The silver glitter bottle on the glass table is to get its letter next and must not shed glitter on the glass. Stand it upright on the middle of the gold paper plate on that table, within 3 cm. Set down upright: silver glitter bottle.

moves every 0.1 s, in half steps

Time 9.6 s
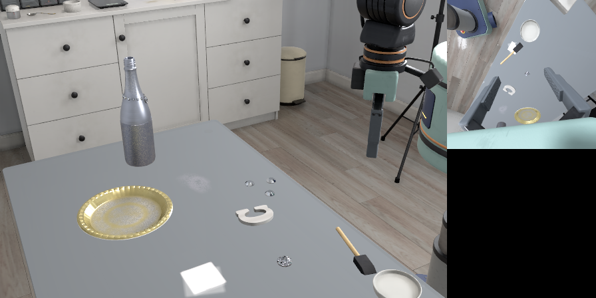C527 R561598441500600500469500405080e615473483

hold
R488500516500500503500
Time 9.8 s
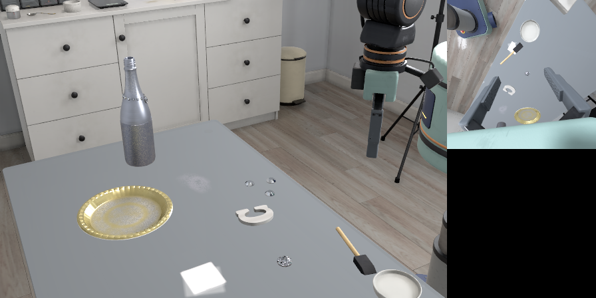C527 R561598441500600500469500405080e615473483

R467500538501498506500
R441500568502496511500
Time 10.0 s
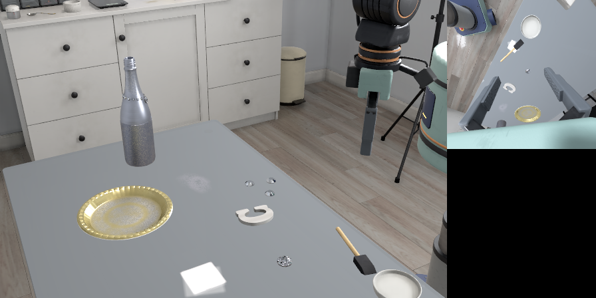C527 R558598444498600500470500405080e615473483

R421502588504496515500
R413502599504496518500
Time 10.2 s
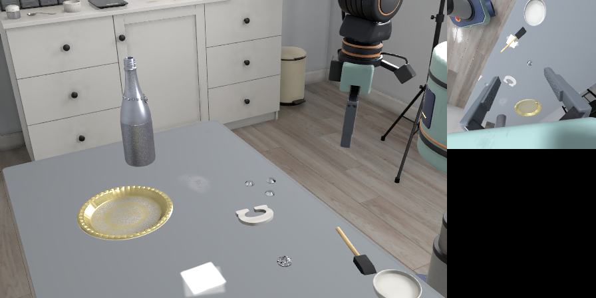C527 R551599453493600501471499404080e613472486

R409502604504496518500
R408502606504494518500
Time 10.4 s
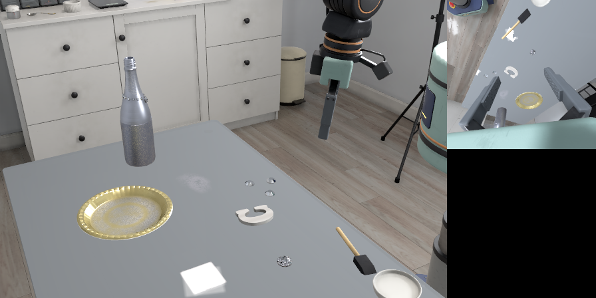C527 R542599462488599502473499404080e610472489

R408502606504494518500
R408502606504494518500
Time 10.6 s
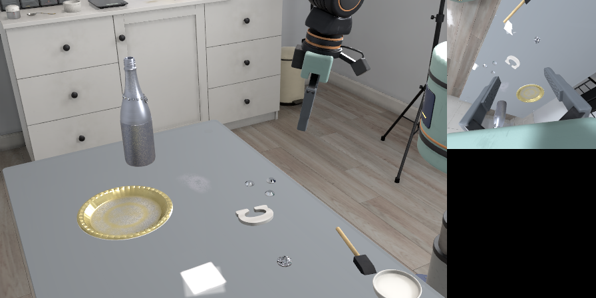C527 R534599471482598503475499403080e607472492

R408500606504496518500
R408500606504496518500
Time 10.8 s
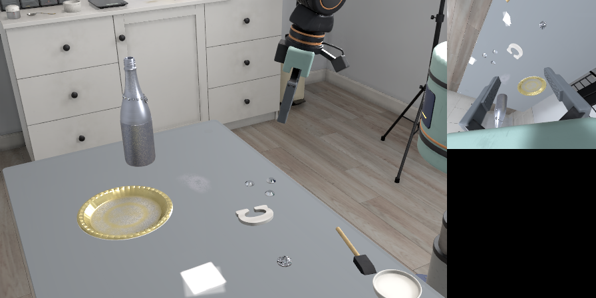C527 R526599481477597504476498403080e604472496

R409500604504496518500
R407502603504494518500
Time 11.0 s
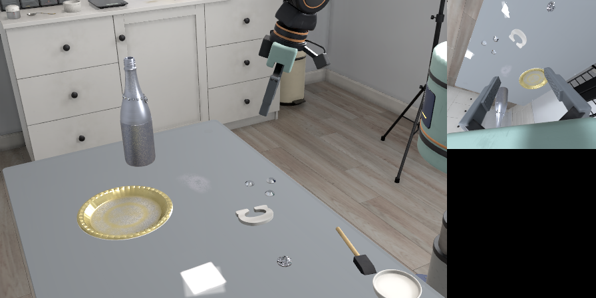C527 R518600490472596505478498403080e600473499

R406500605504496518500
R406500605504496518500
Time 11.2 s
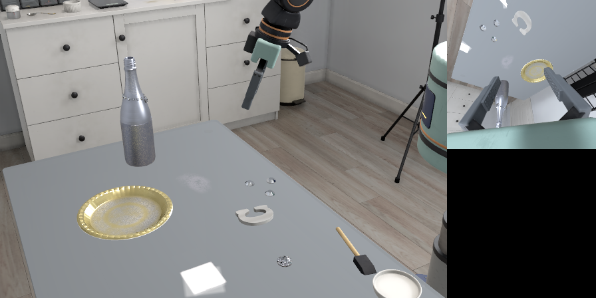C527 R509600500467594506479498402080e596475504

R409500604504496518500
R409500604503494520500
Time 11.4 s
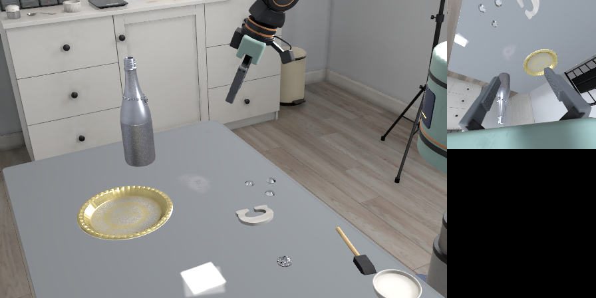C527 R501600509462592506481499402080e592476508

R409500604503494520500
R409500604504494518500
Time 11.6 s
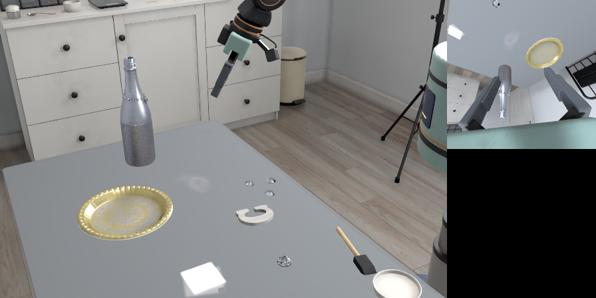C527 R493600518456590506483498402080e587478514

R409498604504496518500
R409498604504496518500
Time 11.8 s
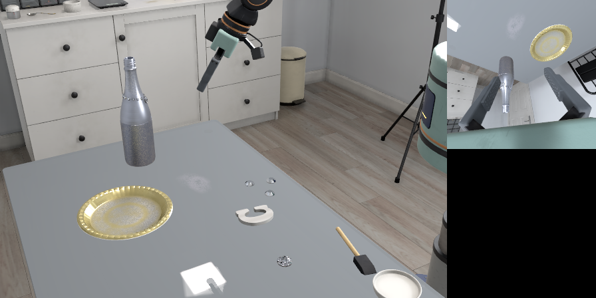C527 R485600528452587507484499401080e583481520

R409498604503496520500
R409500604504494518500
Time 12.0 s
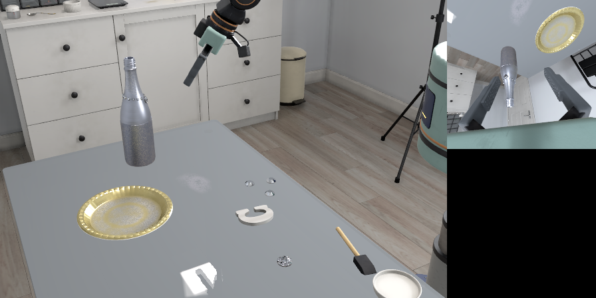C527 R477600537447584507486499401080e580484527

R409500604504494518500
R417498597502496517500
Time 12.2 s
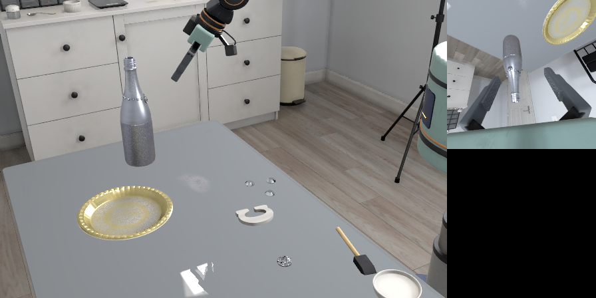C527 R469600547442581507487500401080e576488535

R425496586502496517500
R442498564500496513500
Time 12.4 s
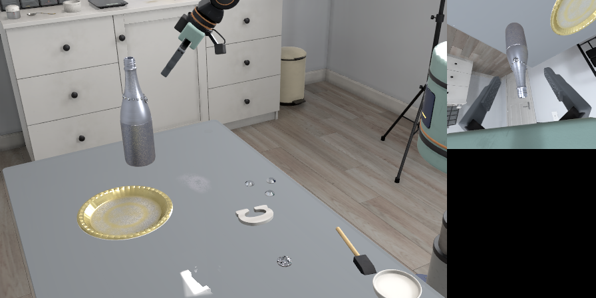C527 R462600555438578507488500401080e573492542

R462498541501496508500
R479498522
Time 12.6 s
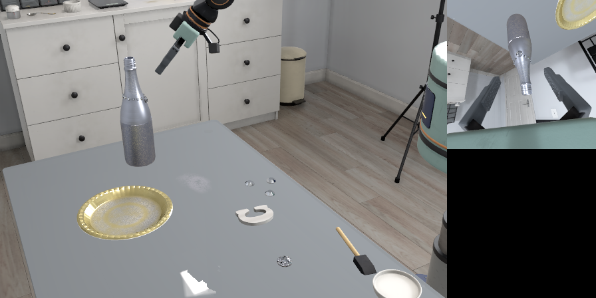C527 R459600558437577507490500401080e572495547

R491498508500500503500
R499498504
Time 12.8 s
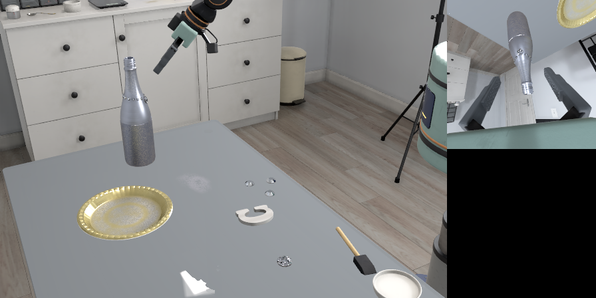C527 R458600559436577507489500401080e571496548

R502498501
hold
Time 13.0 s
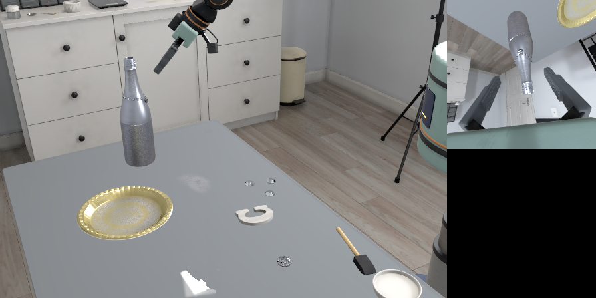C527 R458600559436577507489500401080e571496548

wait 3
R501498498
hold
hold
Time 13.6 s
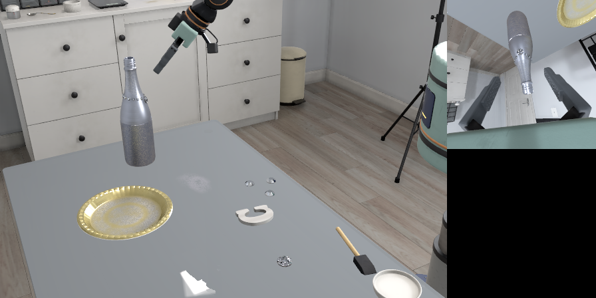C527 R458600559436577507489500401080e571496547

hold
R497500500
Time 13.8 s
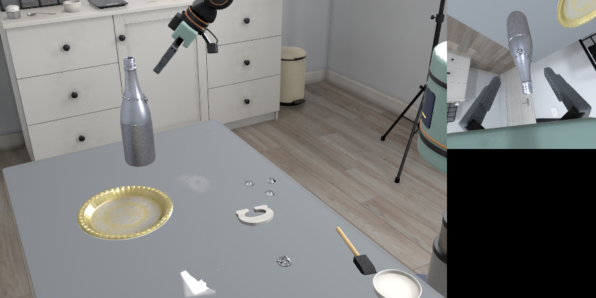C527 R458600559436577507489500401080e571496547

R473510502
R445522503
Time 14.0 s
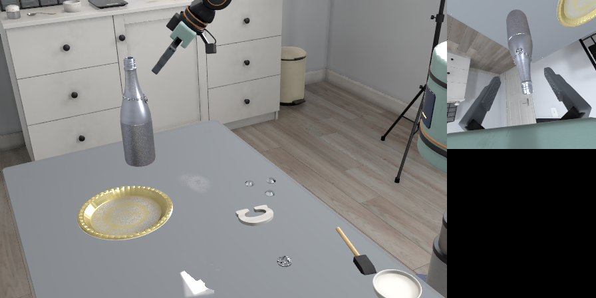C527 R456600559436577507489500401080e571497548

R414536505
R401540505
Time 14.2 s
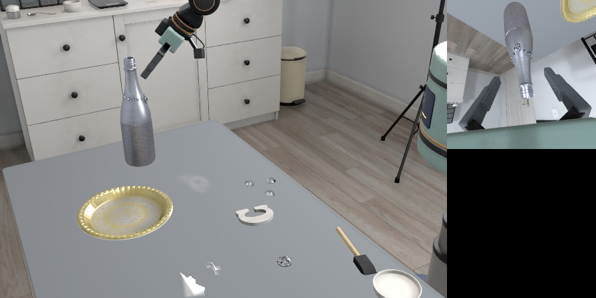C527 R448604559436577507489500401080e567504548

R408536506
R424530505500498500460
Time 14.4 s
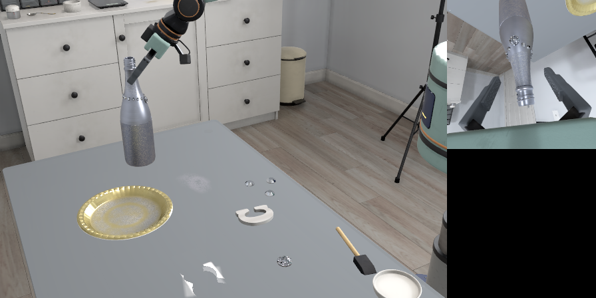C527 R439608560437577507489500401080e563516549

R448520503500500500460
R466512502500500503460
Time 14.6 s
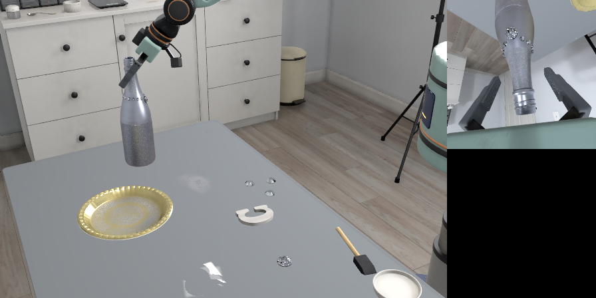C527 R435609560437577507489500401080e560525549

R483504500500500503500
R493500500502500501460
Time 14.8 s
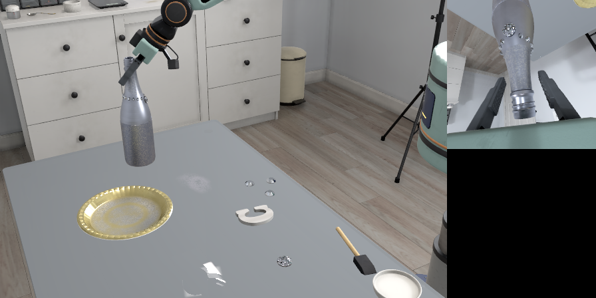C527 R433610560436577507490500401043e559528549

R500500500500500500460
R500498500500500500463
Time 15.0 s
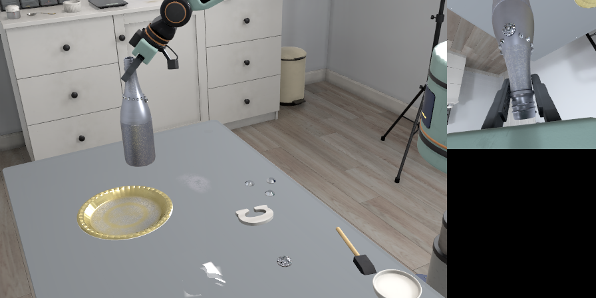C527 R433610560436577507490500401031e559529549

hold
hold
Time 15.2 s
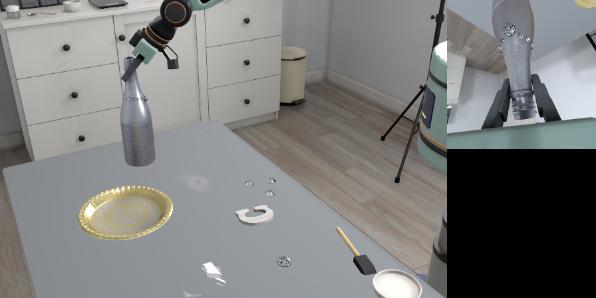C527 R433610560436577507490500401031e559529549

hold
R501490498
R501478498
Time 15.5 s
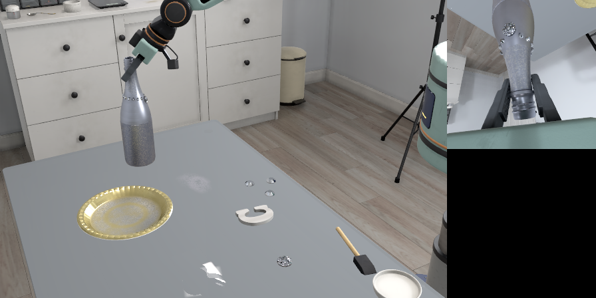C527 R433610560436577507490500401031e559528549

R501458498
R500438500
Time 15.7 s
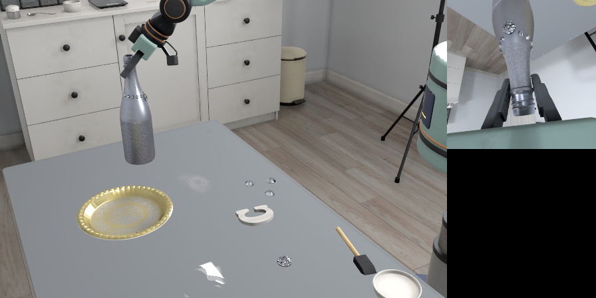C527 R433606560436577507490500401033e560527549

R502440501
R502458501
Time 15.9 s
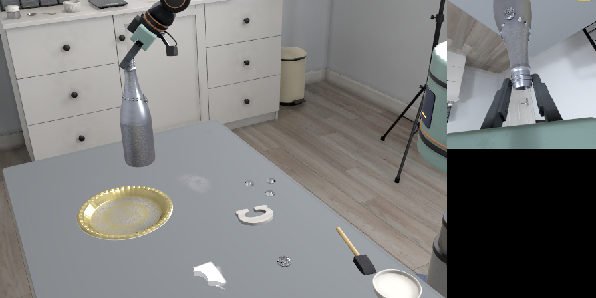C527 R433600560436577507490500401033e560523549

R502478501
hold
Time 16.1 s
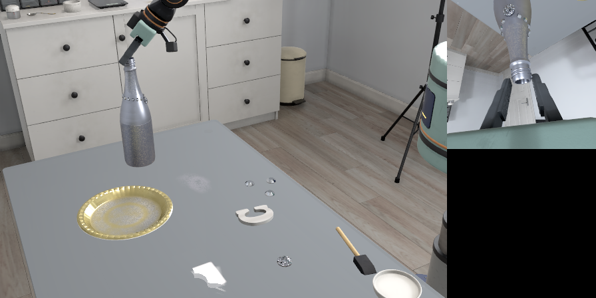C527 R433599560436577507490500401034e561522549

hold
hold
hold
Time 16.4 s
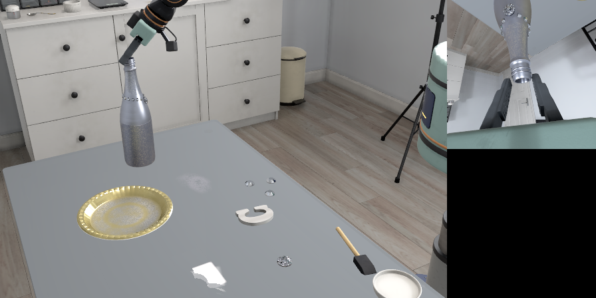C527 R433599560436577507490500401034e561521549

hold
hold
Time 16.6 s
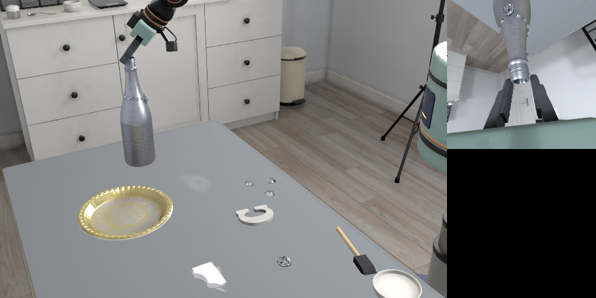C527 R433599560436577507490500401028e561522549

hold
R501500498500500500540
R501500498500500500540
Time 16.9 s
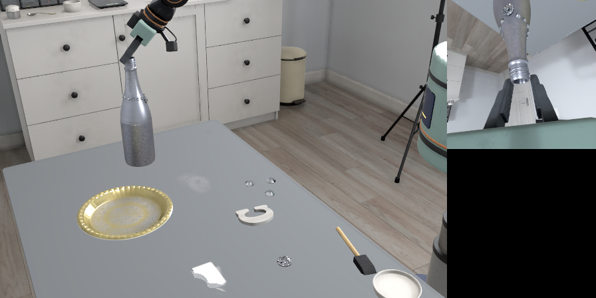C527 R433599560436577507490500401028e561522549

R501500498500500500540
R500500500500500500540
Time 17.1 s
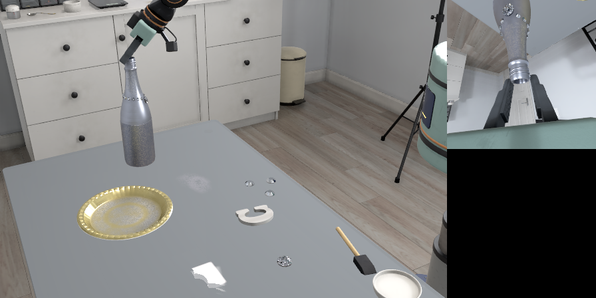C527 R433599560436577507490500401030e561522549

R502498501500500500540
hold
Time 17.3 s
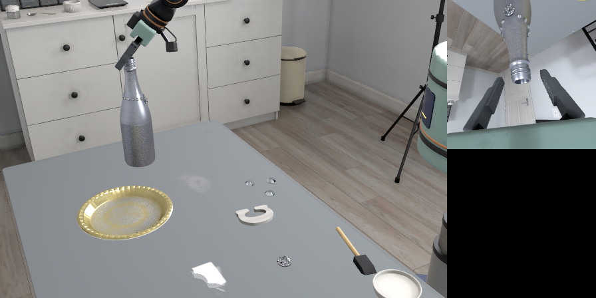C527 R433599560436577507490500401068e561522549

hold
hold
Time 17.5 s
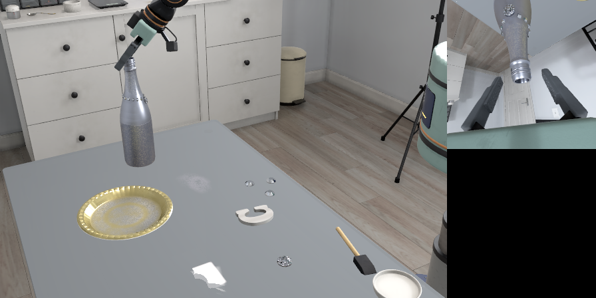C527 R433599560436577507490500401070e561521549

R498508499
R496528499
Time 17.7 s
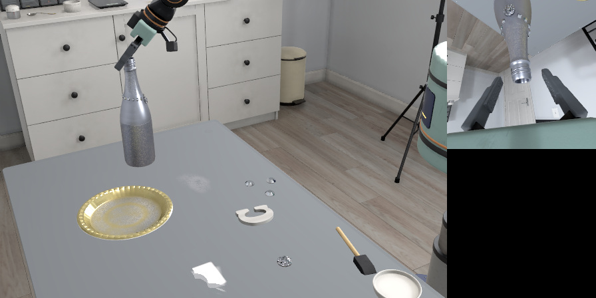C527 R433599560436577507490500401070e561522549

R493548500
R493554500
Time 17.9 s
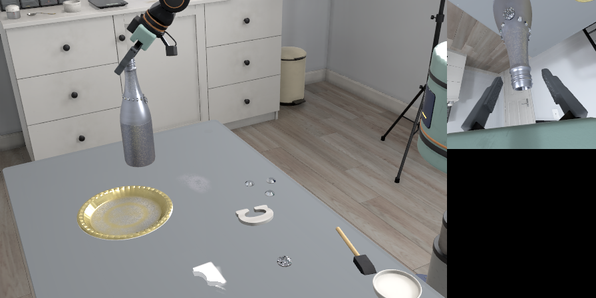C527 R433603560436577507490500401070e560525549

R494548501500500500460
R496532499499500502460
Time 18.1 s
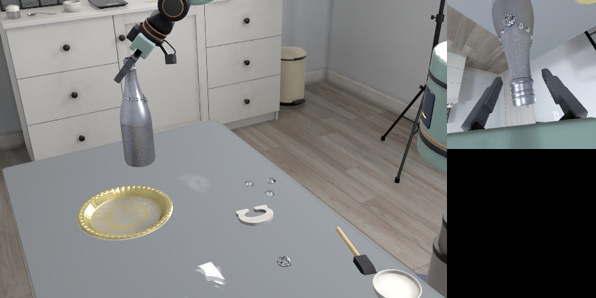C527 R432608560436577507490500401070e559529549

R497522500499500502460
hold
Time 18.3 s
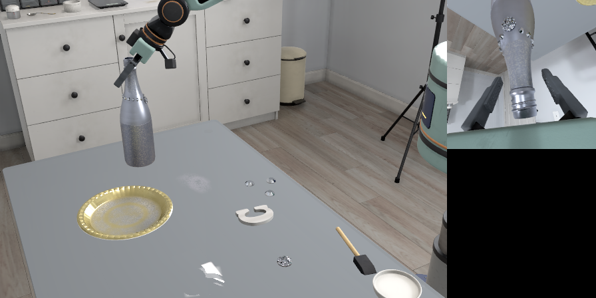C527 R432610560436577507489500401069e559531549

R500502500500500500460
R500496500500500500460
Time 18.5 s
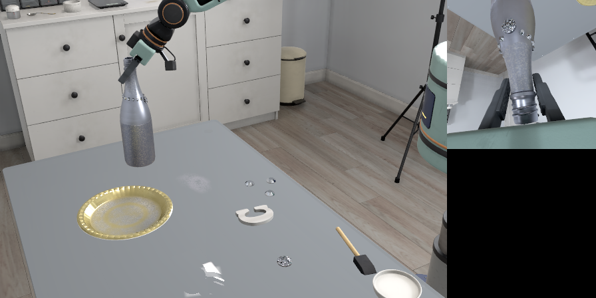C527 R432611560436577507490500401031e559532549

R500498500500500500490
R500496500500500500490
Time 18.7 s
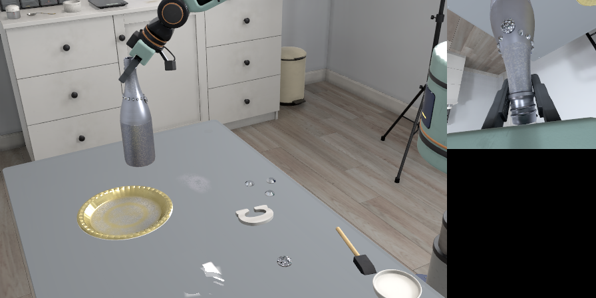C527 R432611560436577507490500401031e559532549

R500496500500500500490
hold
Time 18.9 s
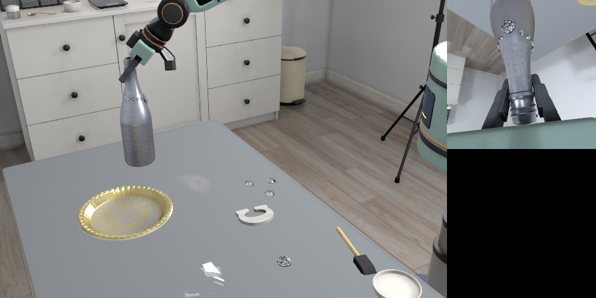C527 R432611560436577507490500401031e559532549

R503496500
hold
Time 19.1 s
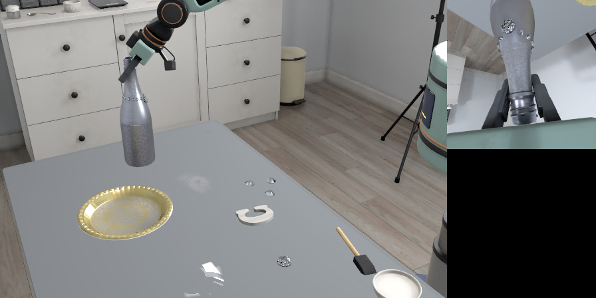C527 R432611560436577507489500401031e559532549

hold
hold
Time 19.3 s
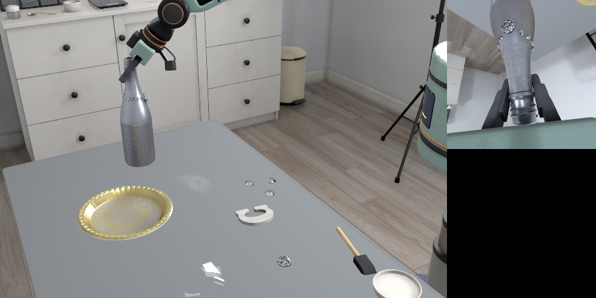C527 R432611560436577507490500401031e559532549

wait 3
R502494501
hold
hold
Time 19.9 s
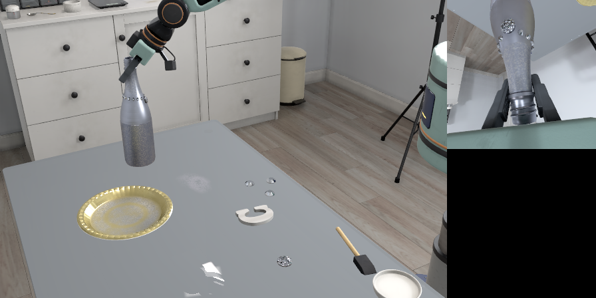C527 R432611560436577507490500401031e559532549

R501486498
R501474498
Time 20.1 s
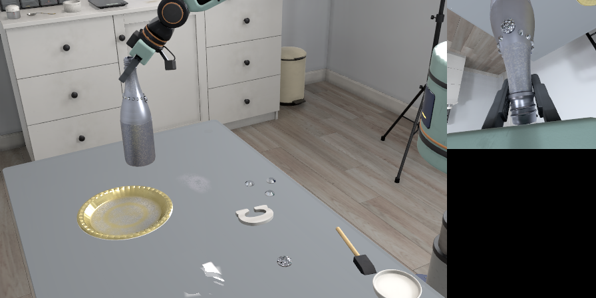C527 R432610560436577507490500401031e559532549

R501454498
R503442500
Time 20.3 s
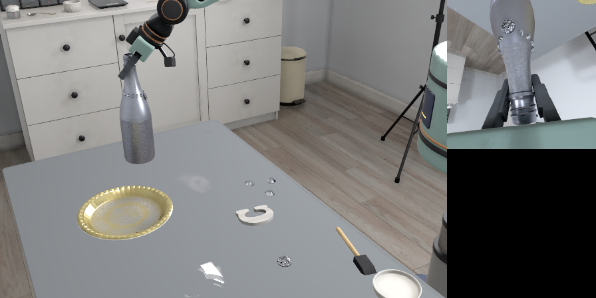C527 R432607560436577507490500401031e559530549

R503442500
R503452500
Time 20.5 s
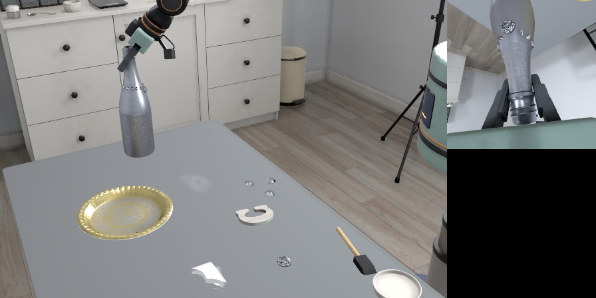C527 R432602560436577507490500401031e560526549

R503472500
R502486501
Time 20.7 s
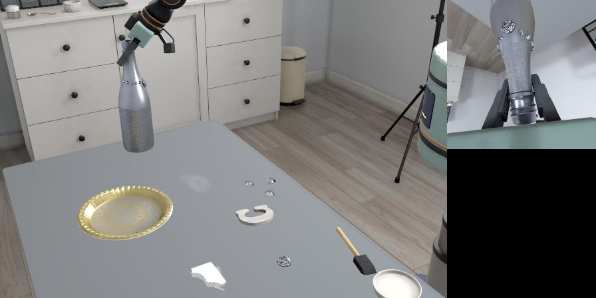C527 R432599560436577507490500401031e560524549

R502494501
hold
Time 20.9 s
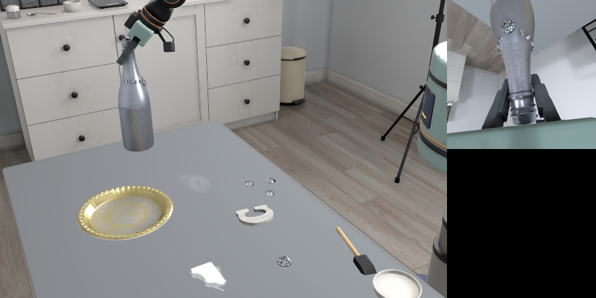C527 R432599560436577507490500401031e560524549

hold
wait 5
R502496484500498500500
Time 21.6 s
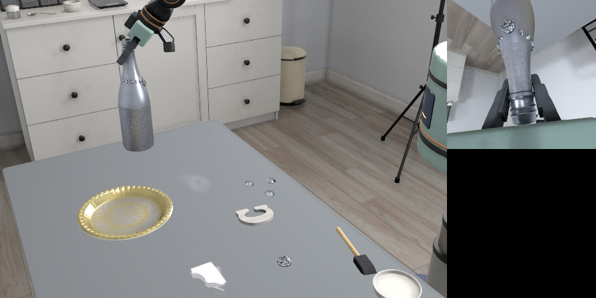C527 R432599560436577507490500401031e560524549

R504494465500496500500
R504490438500492500500
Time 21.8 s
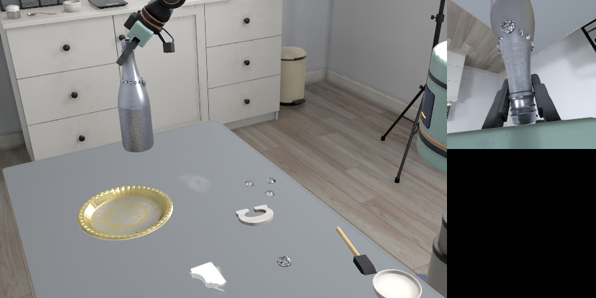C527 R431599559436577506490500400031e560524548

R507486418500490500500
R507486398500486500500
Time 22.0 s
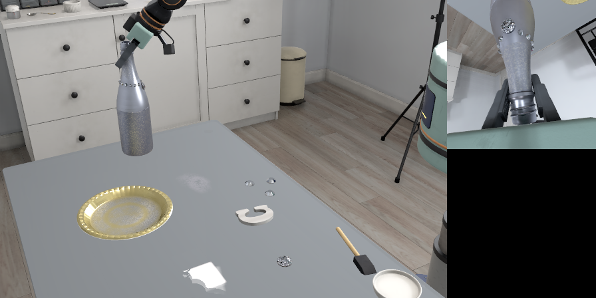C527 R432598551436577504494500400031e560522545

R508492383500486500500
R507494378500484500500
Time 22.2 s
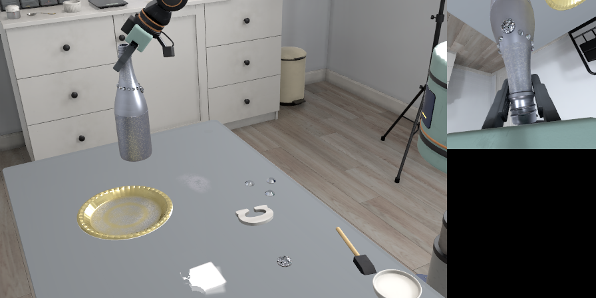C527 R432598541436577501498500400031e561521541

R509496374500484500500
R508498376500484500500
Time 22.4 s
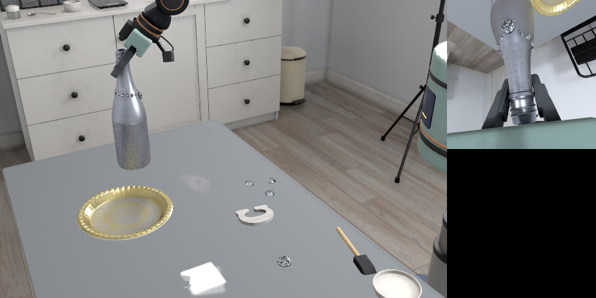C527 R433598530436577498503500400031e561520536

R509500374500484500500
R510504370500484500500
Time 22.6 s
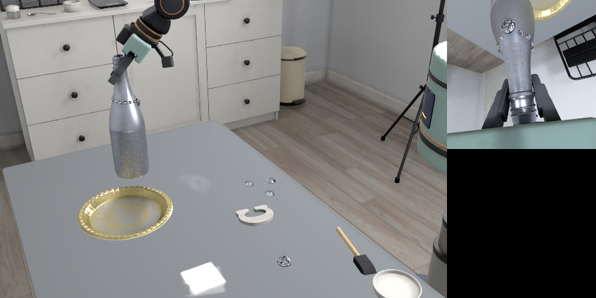C527 R433598519436577495508500400031e561520531

R509508374500484500500
R510514387500486500500
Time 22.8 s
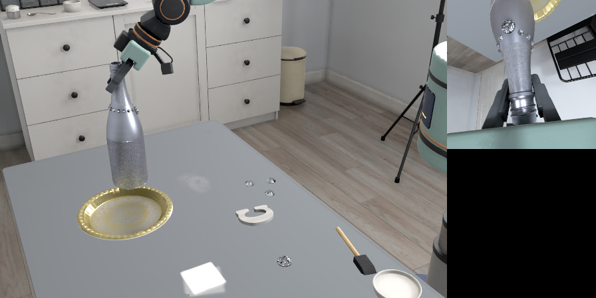C527 R434599508436577492513500401031e561522526

R508518406500488500500
R506516432499490502500
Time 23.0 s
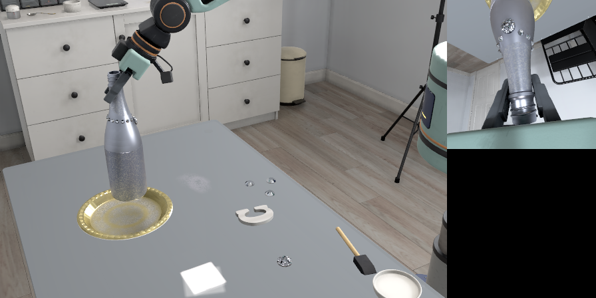C527 R434601498437577490517500401031e561524522

R504516455
R502508477
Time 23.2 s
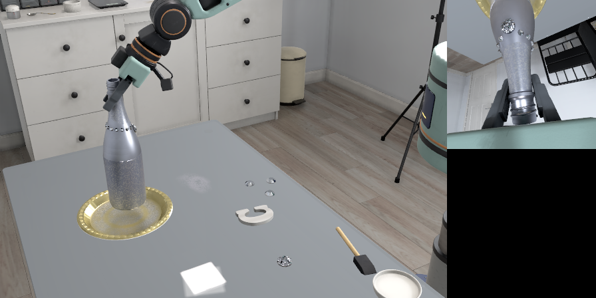C527 R435603494437576488519500402031e560526520

R503502490
hold
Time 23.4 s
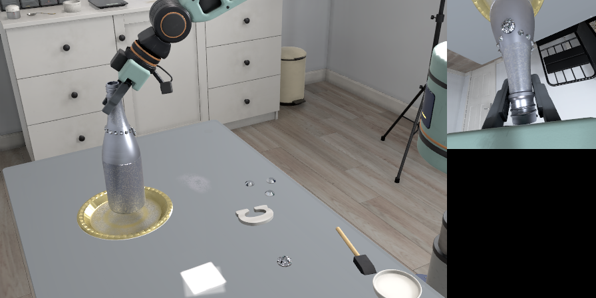C527 R435604492437576488519500402031e560527519

hold
hold
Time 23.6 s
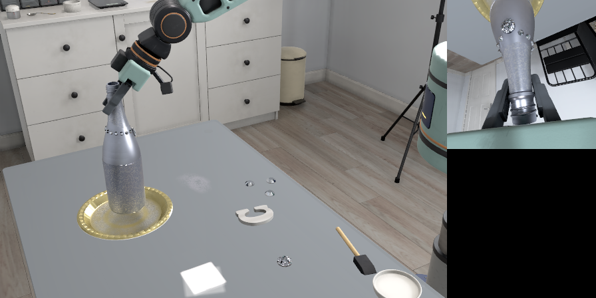C527 R435604492437576488519500402031e560527519

hold
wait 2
R500494503
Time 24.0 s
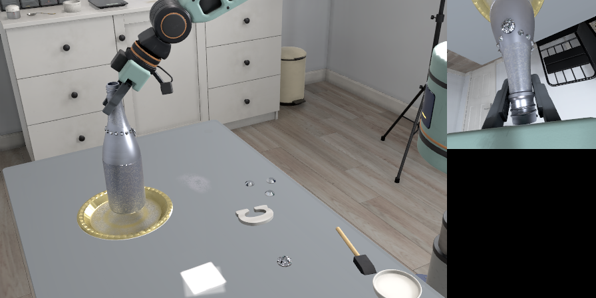C527 R435604492437576488519500402031e560527519

hold
hold
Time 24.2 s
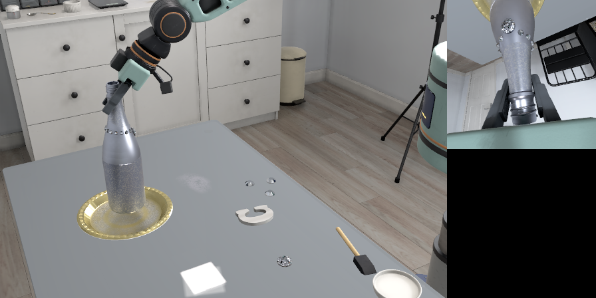C527 R435604493437576488519500402031e560527520

hold
R503496500
hold
R503502500
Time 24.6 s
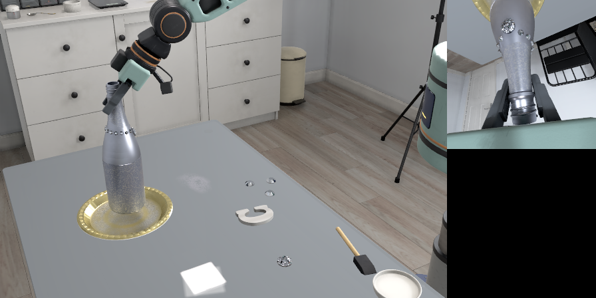C527 R435604492437576488519500402031e560527520

R503516500
R503526500
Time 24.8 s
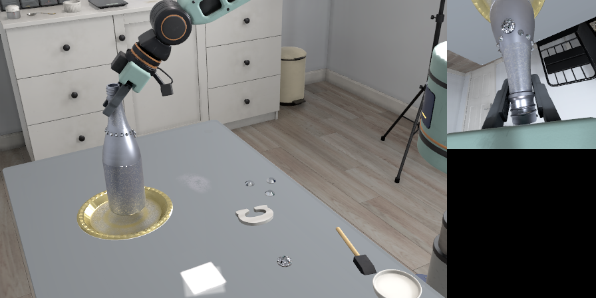C527 R435606492437576488519500402031e560528519

R502530501
R502520501
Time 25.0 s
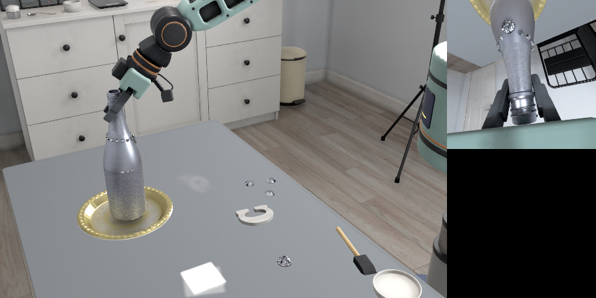C527 R435609492437576488519500402031e560530519

R502514501
R500508500500500500540
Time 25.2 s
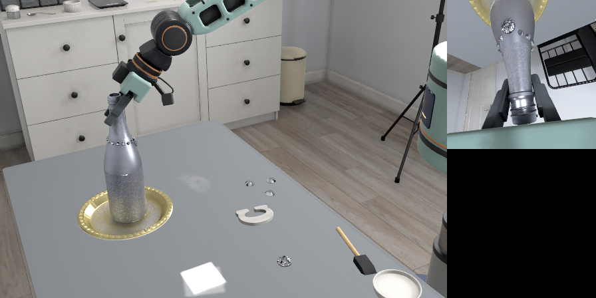C527 R435610492437576488519500402031e560531519

R500502500500500500540
R503500500501500498540
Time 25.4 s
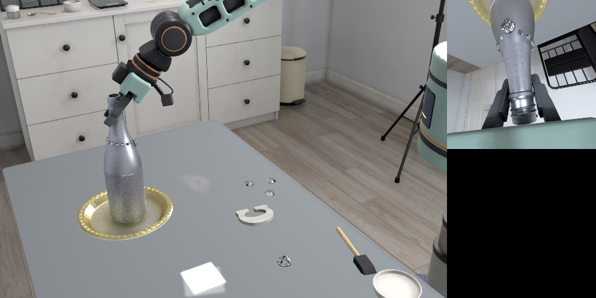C527 R434610492437576488519500402033e560532519

R503500500500500500540
R503500500500500500540
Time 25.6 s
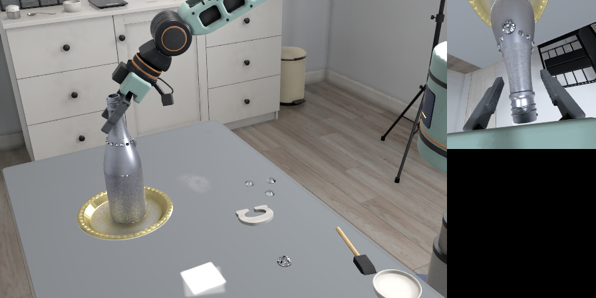C527 R435610492437576488519500402071e560532519

hold
hold
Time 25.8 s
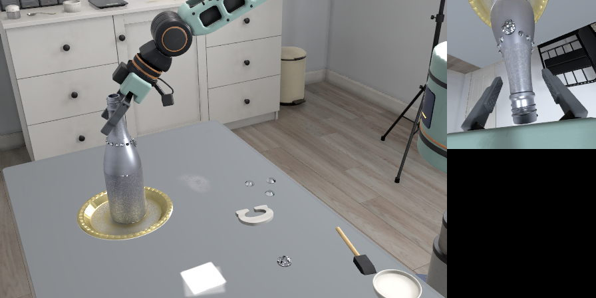C527 R435610492437576488519500402071e560532519

hold
hold
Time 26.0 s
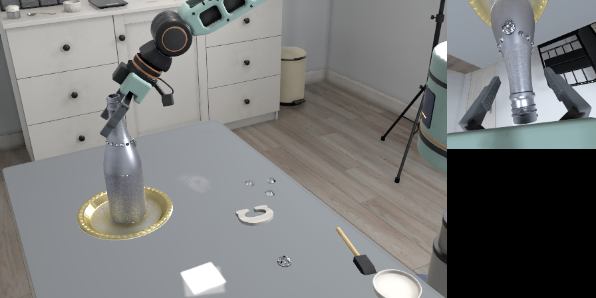C527 R435610492437576488519500402080e560532519

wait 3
R518490503
R538478509
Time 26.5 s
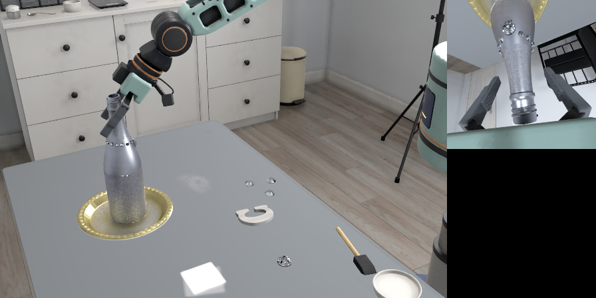C527 R435610492437576488519500402080e560531519

R566460515
R586452519
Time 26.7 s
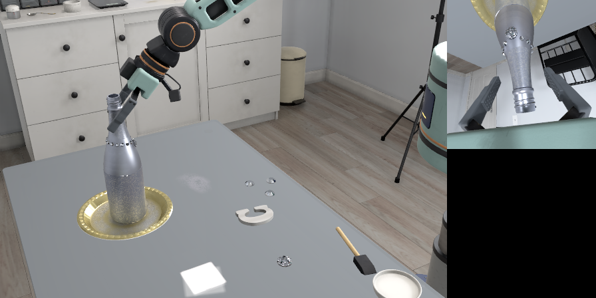C527 R440607494436576488519500402080e562521520

R596448519
R596448519
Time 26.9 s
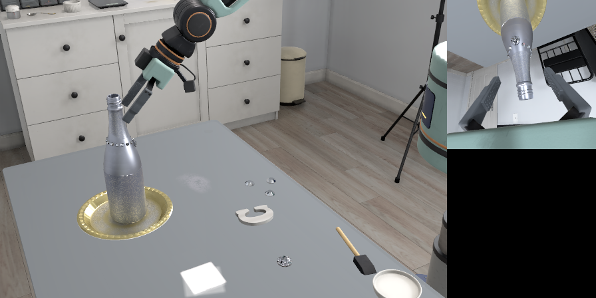C527 R448603495436576488519500402080e566508520

R585452517
R568462513
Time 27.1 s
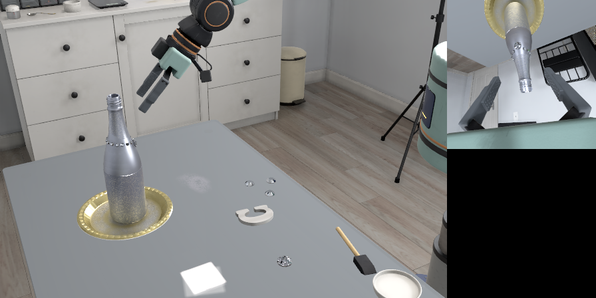C527 R457598497436576488519500402080e571498521

R541478508
hold
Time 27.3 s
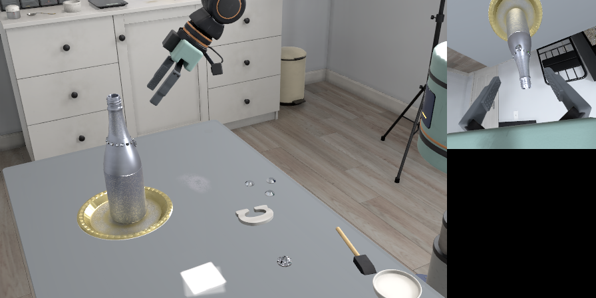C527 R461596498436576488519500402080e574493521

hold
hold
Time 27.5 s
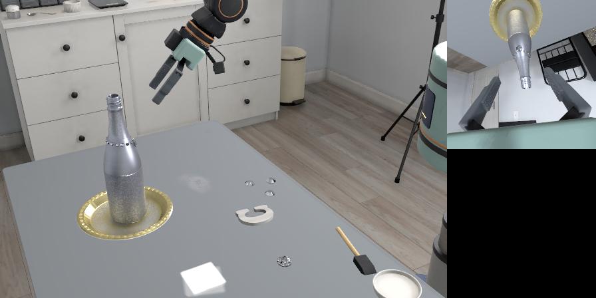C527 R462596498437576488519500402080e574493521

R501498498
hold
hold
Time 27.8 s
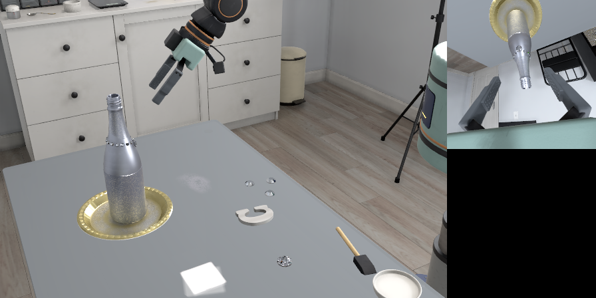C527 R462596498437576488519500402080e574493521

hold
R500498497
hold
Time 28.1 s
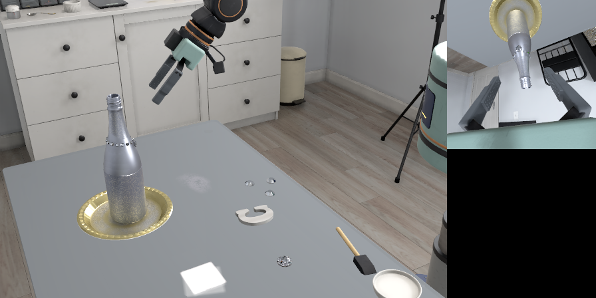C527 R462595498437576488519500402080e574493521

hold
R500500500
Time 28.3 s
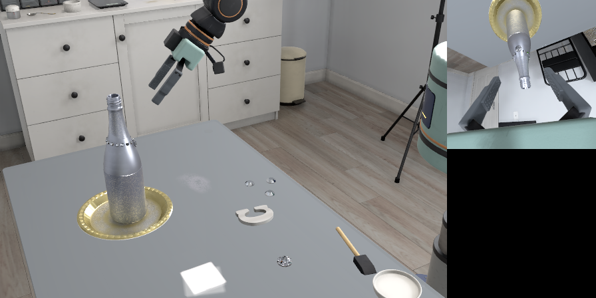C527 R462595497437576488519500402080e574493521

hold
hold
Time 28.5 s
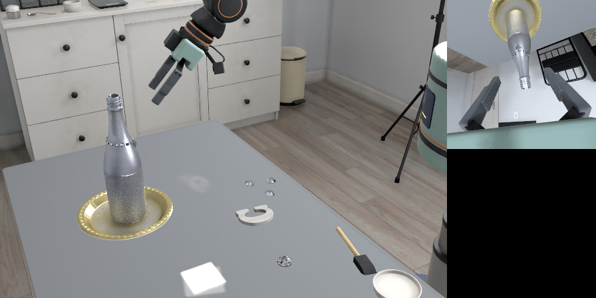C527 R462596497437576488519500402080e574493521

hold
hold
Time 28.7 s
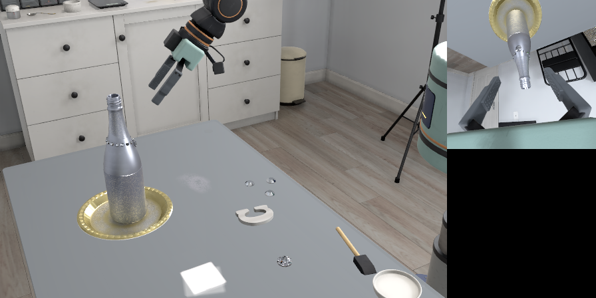C527 R461596497437576488519500402080e574493521

hold
hold
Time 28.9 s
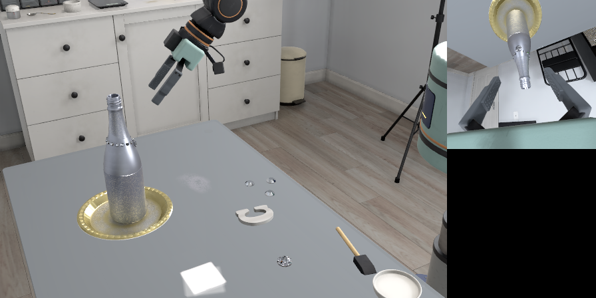C527 R461596497437576488519500402080e574493521

done
